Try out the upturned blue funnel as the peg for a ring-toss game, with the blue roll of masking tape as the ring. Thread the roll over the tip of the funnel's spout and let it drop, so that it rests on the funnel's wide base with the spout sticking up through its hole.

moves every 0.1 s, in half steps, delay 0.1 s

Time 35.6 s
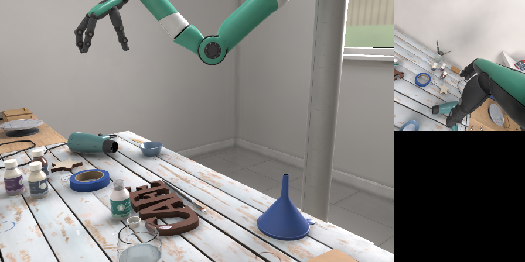C516 R427509543499600500419499441119t521486652i530630654m506630655

hold
Rt500498500i500503499m500501500
Rt500490496i500512494m500507496
Rt499481490i500520488m500512492
Rt502475484i500524482m500523484
Rt501479482i500519482m500522482
Rt502487488i500511489m500514488
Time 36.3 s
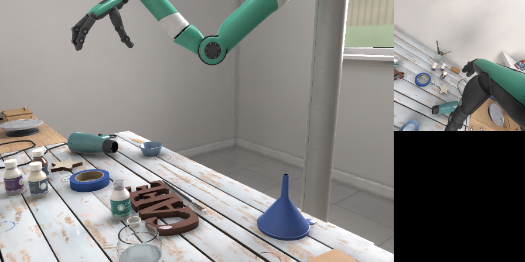C516 R427509543499600500419499441119t522464640i530651640m506648643

Rt498494493i500506493m500509491
Rt499498497m500504496
Rt499500499i500499500m500501500
R501500497t500507505i500492508m500492508
R501502491500498500500t500511510i500489511m500488511
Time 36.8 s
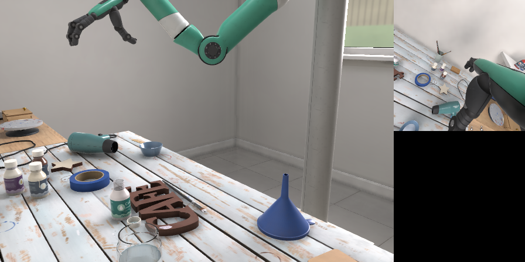C516 R427509543499600500419499441119t521456630i530658631m506659633

R500506483t500512511i500488511m500487511
R498512473500496500500t500511509i500488509m500488509
R500518461500494500500t500509506i500493505m500495504
R501522452500492500500i500495503m500496503
R500526444500492500500t500501501i500499500m500499500
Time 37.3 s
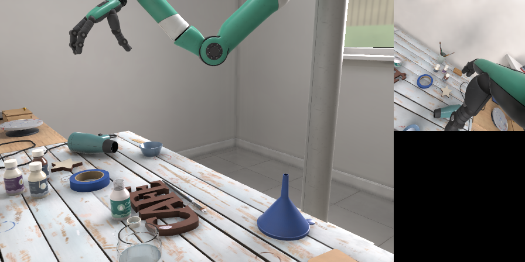C516 R427512536499600500421500438119t521472644i530642646m506643647

R497530439500490500500t500498498i500494502m500496501
R497536432498490501500t500493496i500499501m500499501
R496544429498490501500t500499499
R498548428501488502500t500506503i500502499m500501500
R498550430501486502500t500516506i500493502m500496501
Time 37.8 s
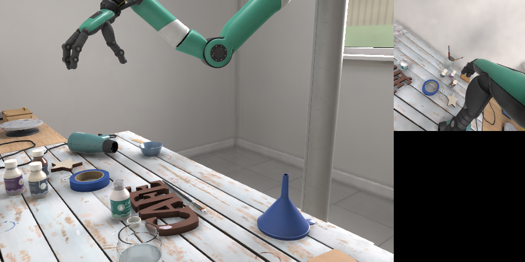C516 R426522517500600500428500431119t521471643i530640647m506641648

R497558432498486501500t500501501i500501500m501500500
R495566433498488501500t500501500i500500501m500499500
R496572435499488503500t500506502i500496502m500497501
R497574439499486503500t500498499i500501499m500501499
R500578444498486501500m500502500
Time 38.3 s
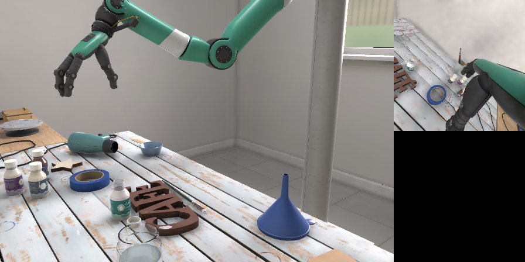C516 R426540499500600500437500422119t521482647i530636649m506638649

R498578451498488501500
R499580460499488503500
R498580468499488503500
R499580477498488501500
R500576483498490501500
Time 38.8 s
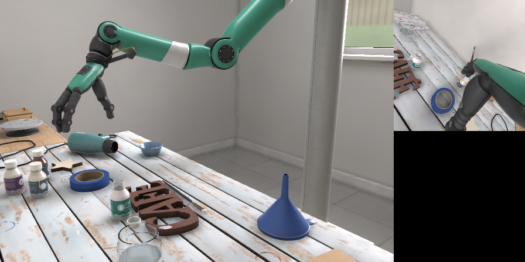C516 R425562487500600500447500415119t521475645i530640647m506641648

R498568490499490503500
R498558494499492503500
R497550499498494501500
R500544500498494501500
R500532500
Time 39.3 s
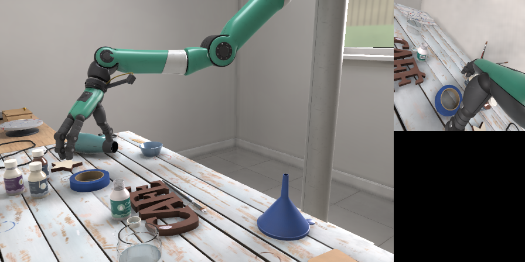C516 R425579485500600500454500411119t521475645i530640647m506641648

R500520500501498502500
R500510500
R500502500500498500500
hold
hold
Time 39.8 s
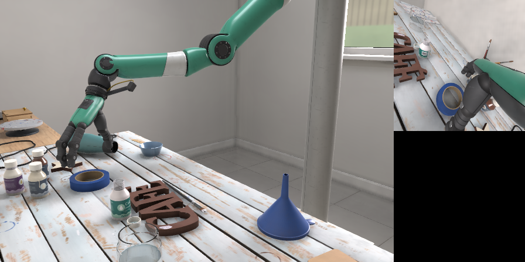C516 R425583485499600500456500410119t521475645i530640647m506641648

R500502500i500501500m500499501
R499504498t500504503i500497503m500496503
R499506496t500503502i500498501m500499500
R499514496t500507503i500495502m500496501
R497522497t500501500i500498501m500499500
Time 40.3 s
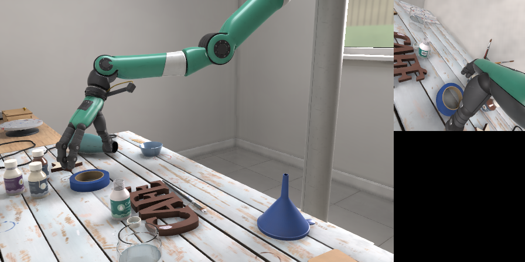C516 R425584484500600500456500410119t521478647i530638648m506639650

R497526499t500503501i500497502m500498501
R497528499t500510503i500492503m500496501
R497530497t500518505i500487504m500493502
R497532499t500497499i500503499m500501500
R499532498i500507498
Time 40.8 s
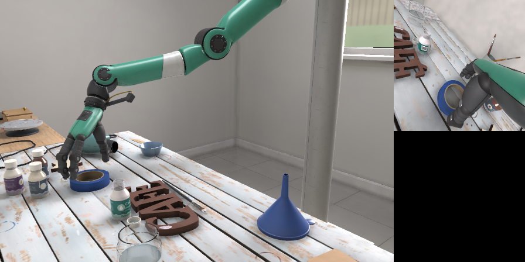C516 R424592484500600500456500410118t521492651i530627652m506633651

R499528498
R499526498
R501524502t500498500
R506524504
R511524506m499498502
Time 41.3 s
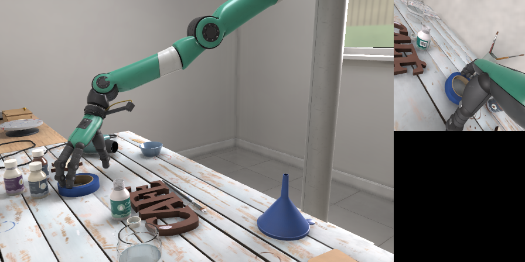C516 R422597483498600497456497410119t521480648i530636650m507640649

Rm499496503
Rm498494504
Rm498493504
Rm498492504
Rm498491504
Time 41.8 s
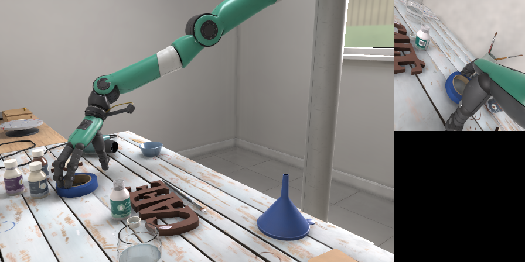C516 R422598483496600495456494410119t521479648i530637650m507642649

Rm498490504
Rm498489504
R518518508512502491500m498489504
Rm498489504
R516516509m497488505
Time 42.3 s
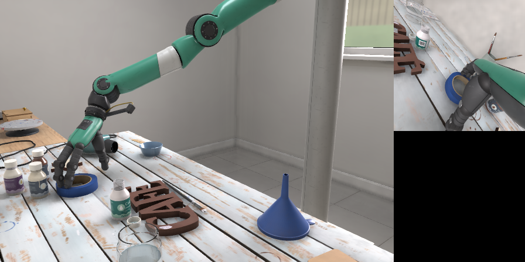C516 R422598483496600495456494410119t521479648i530637650m507641649

R516508507
R515498505m497487504
R512490504m498487503
R506482500509500496500
R502478495507500502500m501496500
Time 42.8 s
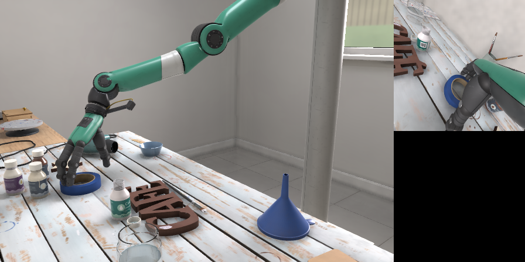C516 R423596483498600498456497410119t521479648i530637650m504629654

R499474492506500509500m502506498
R496478489507498512500m502509497
R492482484507498512500m501508498
R490490480505498513500m500505499
R488494481506498515500
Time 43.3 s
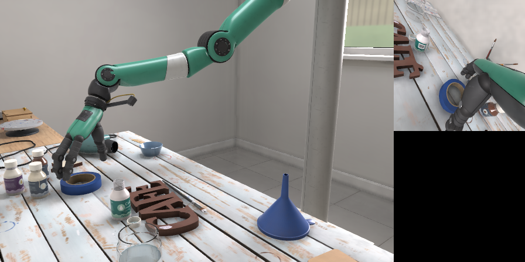C516 R421590480489599503457498410119t521479648i530637650m506636651

R489498483506498515500
R492502484505498513500
R492504486505500513500
R494504490503500512500
R498506494501498508500
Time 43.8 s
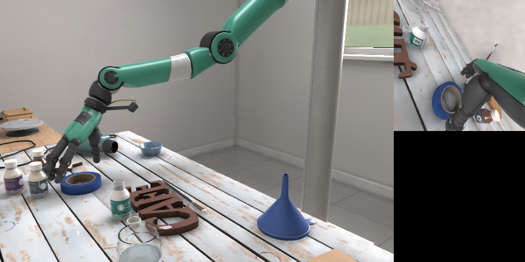C516 R418590476476597508459497409119t521479648i530637650m505637651

R499504498501498504500
R499502498501500502500
hold
hold
hold
hold
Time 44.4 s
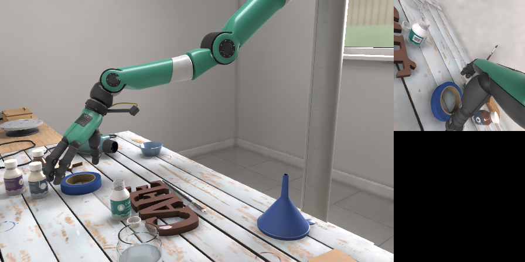C516 R418591475473596508459497409119t521479648i530637650m505637651

R501502502
R504504505
R505504507
R503504507499500498500
R503504507
R504504509499500498500
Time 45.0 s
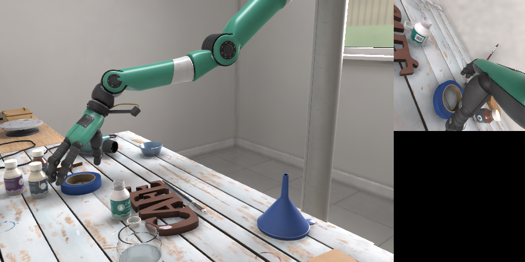C516 R418592477474596508459497409119t521479648i530637650m505637651

R503506507499500498500
R502510506499500498500
R501512504501500497500
R501510504499500498500
R501508502499500498500
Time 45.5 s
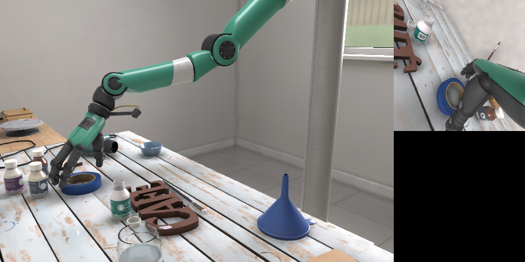C516 R419594478476597508459497409119t521479648i530637650m505637651

R501510502499500498500
R498510501499500498500
R501512502
R500510500499500498500
R500510500499500498500
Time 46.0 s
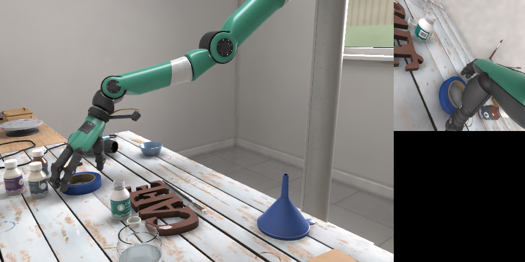C516 R420597479478597507459497409119t521479648i530637650m505637651

R499510503499500498500
R501512502499500498500
R500508500499500498500
R500504500499500498500
hold
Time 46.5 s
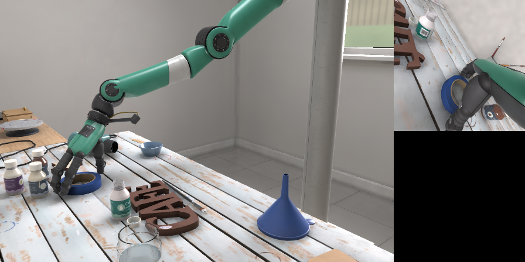C516 R419600479479598507459498409119t521479648i530637650m505637651

R500502500
hold
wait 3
Rt500506503i500494503m500494503
R497498499
Ri500495503m500494503
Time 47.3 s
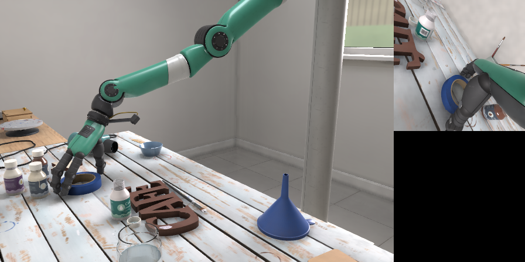C516 R419600479480598506459498409119t521480649i530636650m505637652

Rt500504502i500496502m500494501
Rt500504502i500496502m500494501
Ri500495501m500495500
Rt500504501i500496501m500495500
Rt500505501i500498500m500495500
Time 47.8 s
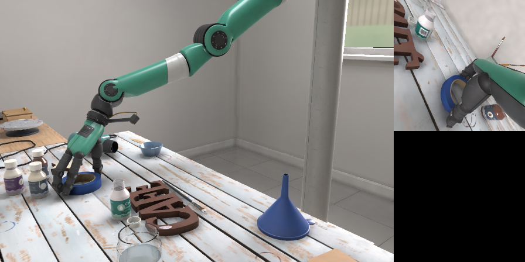C516 R419600479480598506459497409119t521487652i530627655m506626655

Rt500497499i500505499m500495500
Rm500495500
Rm500495500
Rm500495500
Rm500495500
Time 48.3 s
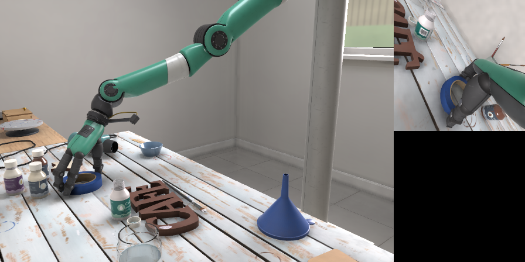C516 R419600479480598506459497409115t521486652i529625655m506619654

Rm500495500
Rm500495500
Rt500501500i500501500m500499500
Rt500508502i500497501m500499500
Rt500516504i500492502m500497500
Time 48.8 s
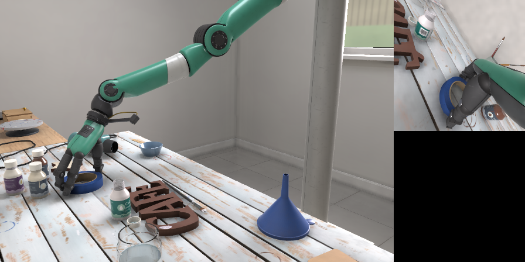C516 R419600479480598506459498409114t521485651i529626655m506613655

Rt500518504i500490503m500494500
Rt500514503m500492500
Rt499515503i500491501m500486499
Ri500491501
Ri500493501m501488499
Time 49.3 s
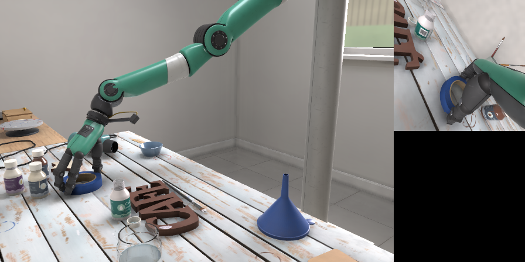C516 R419600479480598506459497409106t522491653i530619657m505615655

Rt499520504i500496500m501491499
R501500502
R503496501
R500490500
R500484500
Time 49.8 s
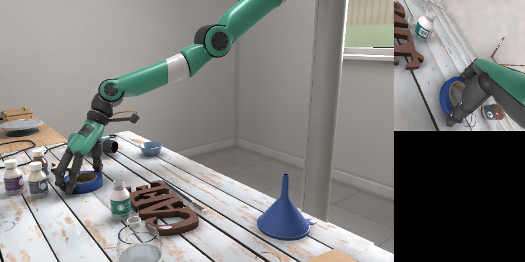C516 R419600479480598506459497409106t521488652i530617657m505612655

R503476501
R505470502
R505464502
R509458501
R514454499
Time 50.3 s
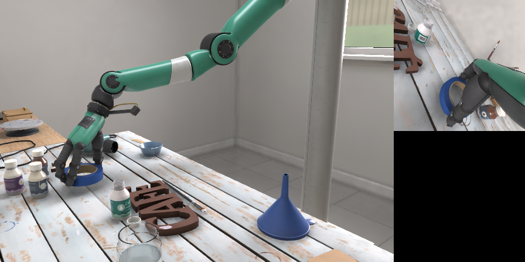C516 R420593479480598506459497409106t521488652i530617657m505613655

R518452497
R520454496
R521460498
R518470497
R516476496
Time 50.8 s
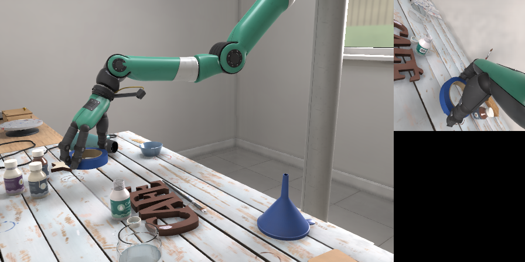C516 R425581479479598506459497409106t521488652i530617657m505613655

R512486497
hold
R499498498
hold
R500498500t501520504i499496500
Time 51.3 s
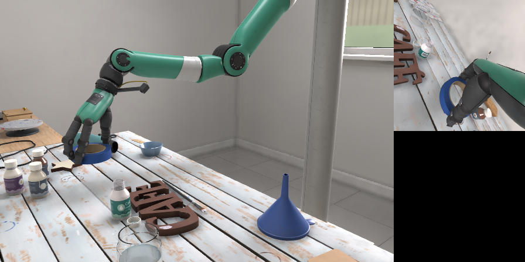C516 R428577478480598506459497409106t521488652i530617657m505613655

hold
hold
R502496499
R506494498
R513490495
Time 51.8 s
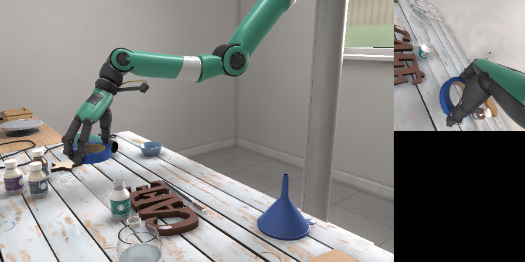C516 R428577478480598506459497409106t522488652i530617657m505612655

R519484493
R522478491
R531478490
R538476487500498500500
R545474483
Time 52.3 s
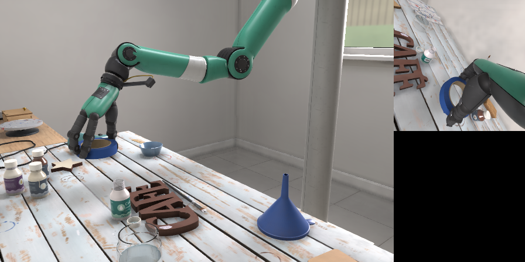C516 R433573476480598506459497409106t522488652i530617657m505612655

R551476476
R554476473499500498500
R560478472
R564478473501498497500t499520504i499497500
R572480470
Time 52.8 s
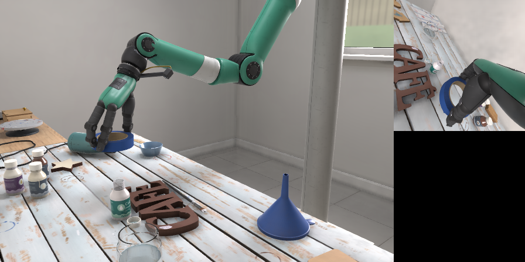C516 R448566470480598505460497408106t522488652i530617657m505612655

R575482466499498498500
R578482463
R580484462
R581488460499498498500
R581492460
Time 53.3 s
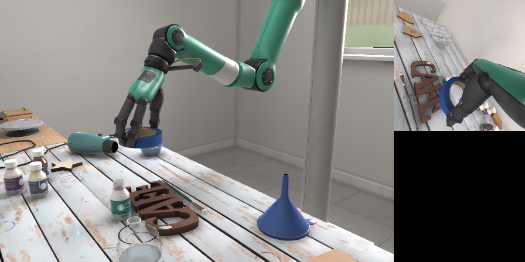C516 R469561460480598505461497408106t521488652i530617657m505612655

R583492459
R585492458501498497500
R585494458
R584494456499498498500
R584496456
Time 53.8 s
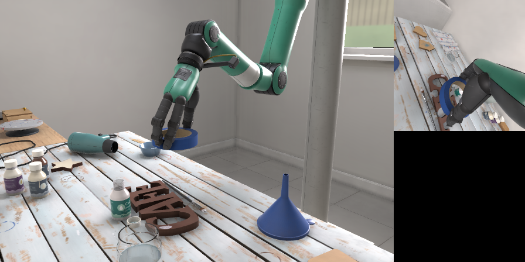C516 R492559449481598505462497407106t521488652i530617657m505612655

R580500458499498498500
R578500459
R577498461
R577500461499498498500
R573502463
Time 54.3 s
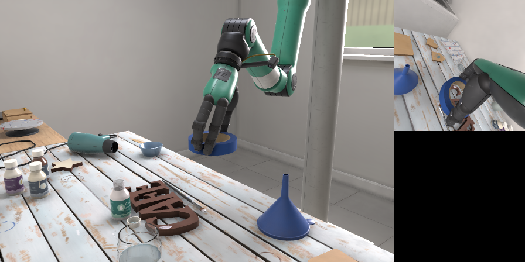C516 R514559437481598504463497407106t521488652i530617657m505612655

R570504466499498498500
R567504469
R562504472497498499500
R560504472
R554504474
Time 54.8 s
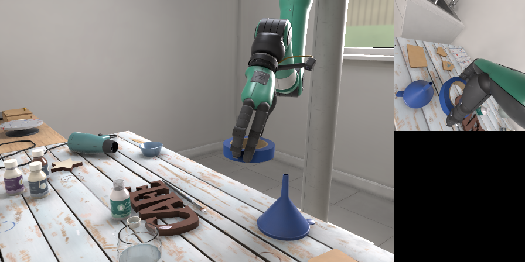C516 R533560428482598503465496406106t521488652i530617657m505612655

R550504474
R543504479499498498500
R538506481t498519504i499497500m502492500
R528504485
R523502489
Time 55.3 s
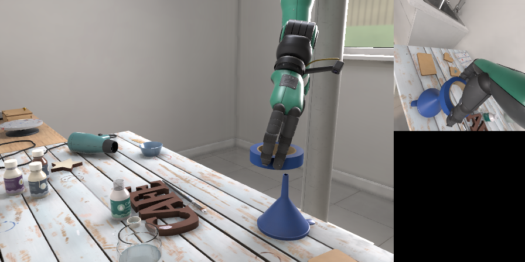C516 R546562421483598502466496406106t521488652i530617657m506613655

R514502492
R510502494
hold
Rt501520504i499497500
hold
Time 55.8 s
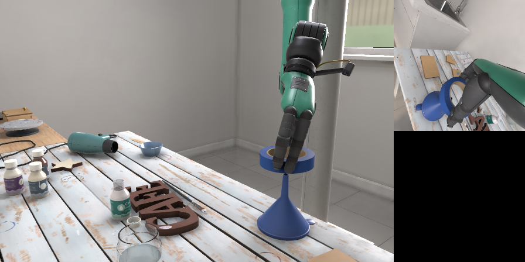C516 R550562419483598502466496406107t520488652i530617657m506613655

hold
R500500500
R500504500
R501510502
R501512502
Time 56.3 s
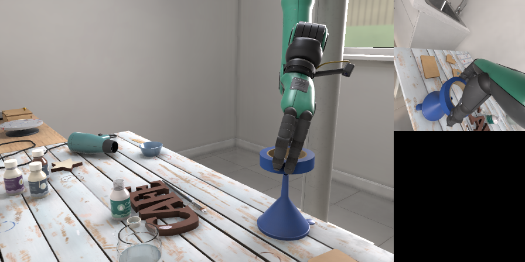C516 R550563419483599502466496406106t521489652i530617657m506613655

R500510500
R500510500
R501510502
R500510500
R502510499
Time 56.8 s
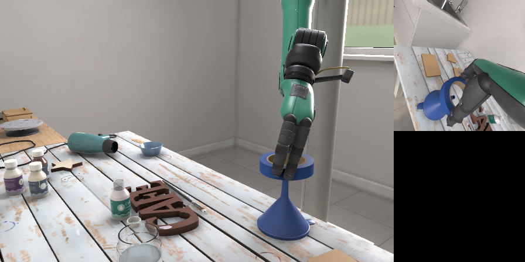C516 R550566420483599502466496406106t521489652i530617657m506613655

R502510499
R500510500
R500510500
R500510500t501519504m500491499
R500510500
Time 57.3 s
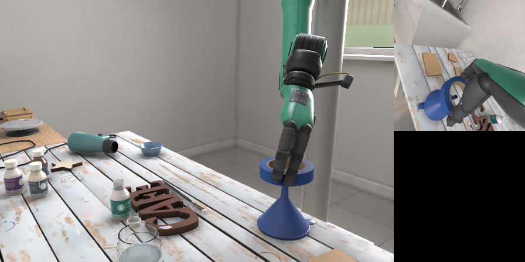C516 R551569419483599502466496406106t521489652i530617657m506613655

R500510500
R500510500
R502510499
R501510502
R500510500
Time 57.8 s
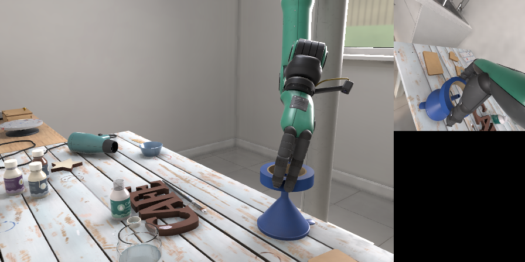C516 R551572419483599502466496406106t522488652i529617657m506613655

R500510500
R500510500
R500510500
R500510500
R500510500
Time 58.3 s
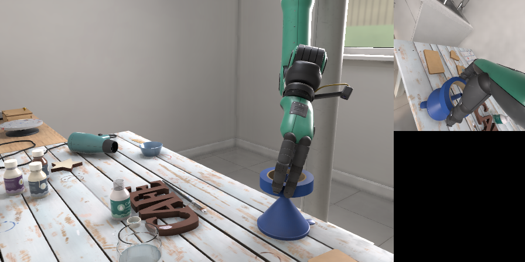C516 R551575419483599502466496406106t522488652i529617657m506613655

R500510500
R500510500
R500510500
R500510500
R500510500
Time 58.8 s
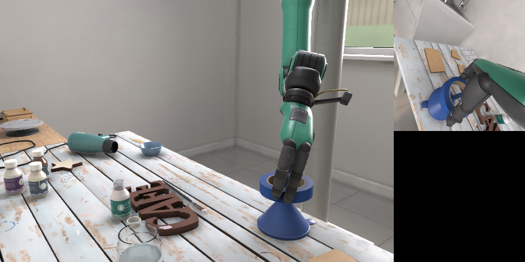C516 R551579419483599502466496406106t522488652i529617657m506613655

R500512500
R500512500
R501510502
R501510502
R500510500
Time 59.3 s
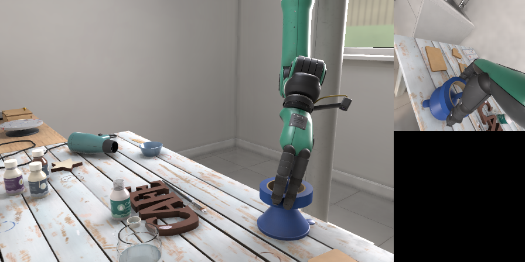C516 R551582420483599502466496406106t522488652i529617657m506613655

R500510500t499519504i499497500
R500510500
R501510502
R501510502
R500510500
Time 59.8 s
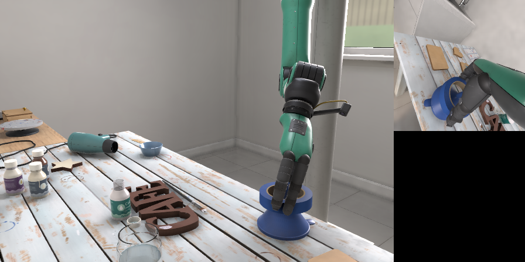C516 R551585420483599502466496406106t522488652i529617657m506613655

R500510500
R500510500
R501510502
hold
hold
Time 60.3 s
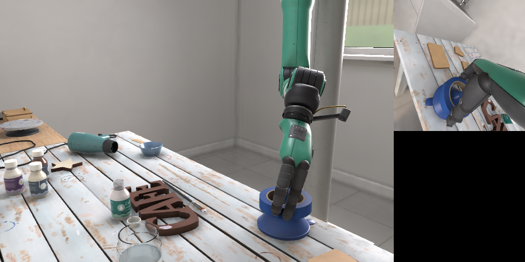C516 R551588420483599502466496406106t522488652i529617657m506613655

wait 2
Rt499513503i500498500m501494500
R500500500t500504501i500499500m500498500
Rt500499500i500501500m500501500
Rt500499500i500502500m500502500
Rt500498499i500504499m500503500
Rt500496498i500507498m500506500
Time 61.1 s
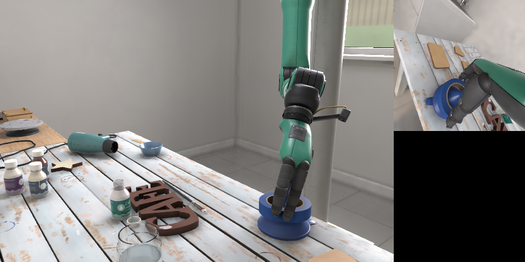C516 R551588420483599502466496406109t521486652i529617657m506614655

Rt500489494i500517494m500516499
Rt500486492i500521491m500524493
Rt498490494i500518492m500518494
Rt500497497i501513493m500512494
Rt502502501i500505497
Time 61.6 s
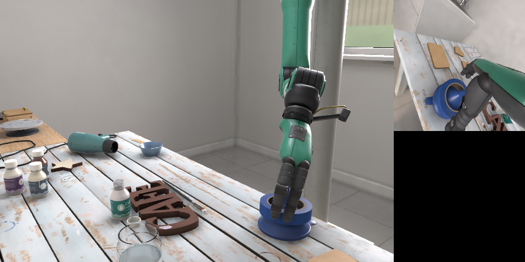C516 R551588420483599502466496406119t521472644i529637649m506638650

Rt504502502
Rt502501501
hold
Rt498501499
hold
Rt498500500
hold
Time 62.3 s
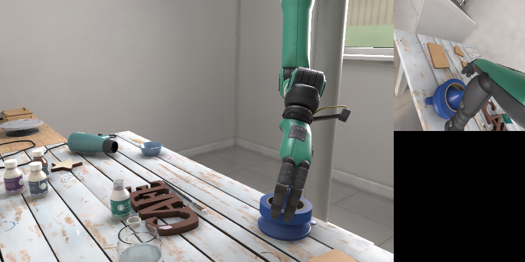C516 R551588420483599502466496406119t522476645i529641647m506641648

hold
R499494498
R499486498
R498474501
R499464503
R499454503
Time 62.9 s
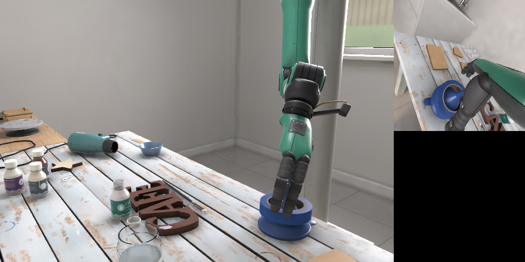C516 R551584420483599502466496406119t521475645i529641647m506641648

R501450502
R500442500
R500438500
R498434501
R500434500
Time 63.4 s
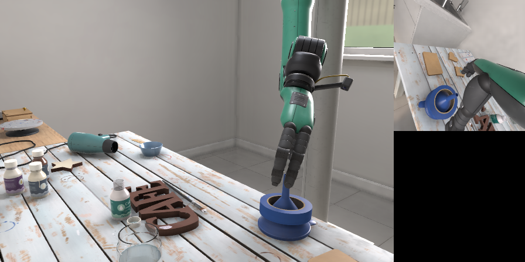C516 R551568420483599502466496406119t521475645i529641647m506641648

R499434498
R499436498
R499440498
R500446500
R501452497
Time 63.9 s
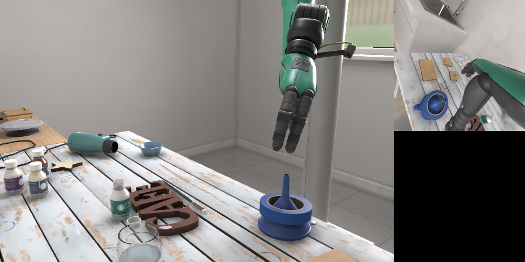C516 R550551420483599502466496406119t521475645i529641647m506641648

R501460497
R501472497
R500484500
R500492500
hold
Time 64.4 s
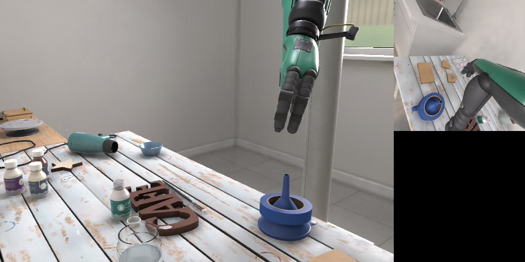C516 R551543420483599502466496406119t521475645i529641647m506641648

hold
hold
hold
hold
hold
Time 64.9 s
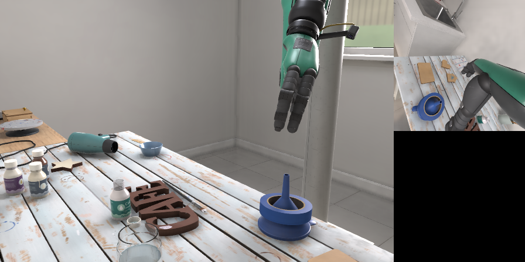C516 R551543420483599502466496406119t521475645i529641647m506641648

hold
hold
hold
hold
hold
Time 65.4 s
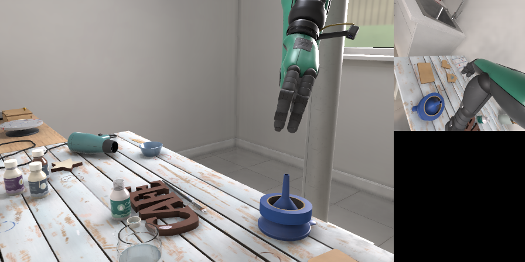C516 R551543420483599502466496406119t521475645i529641647m506641648

done
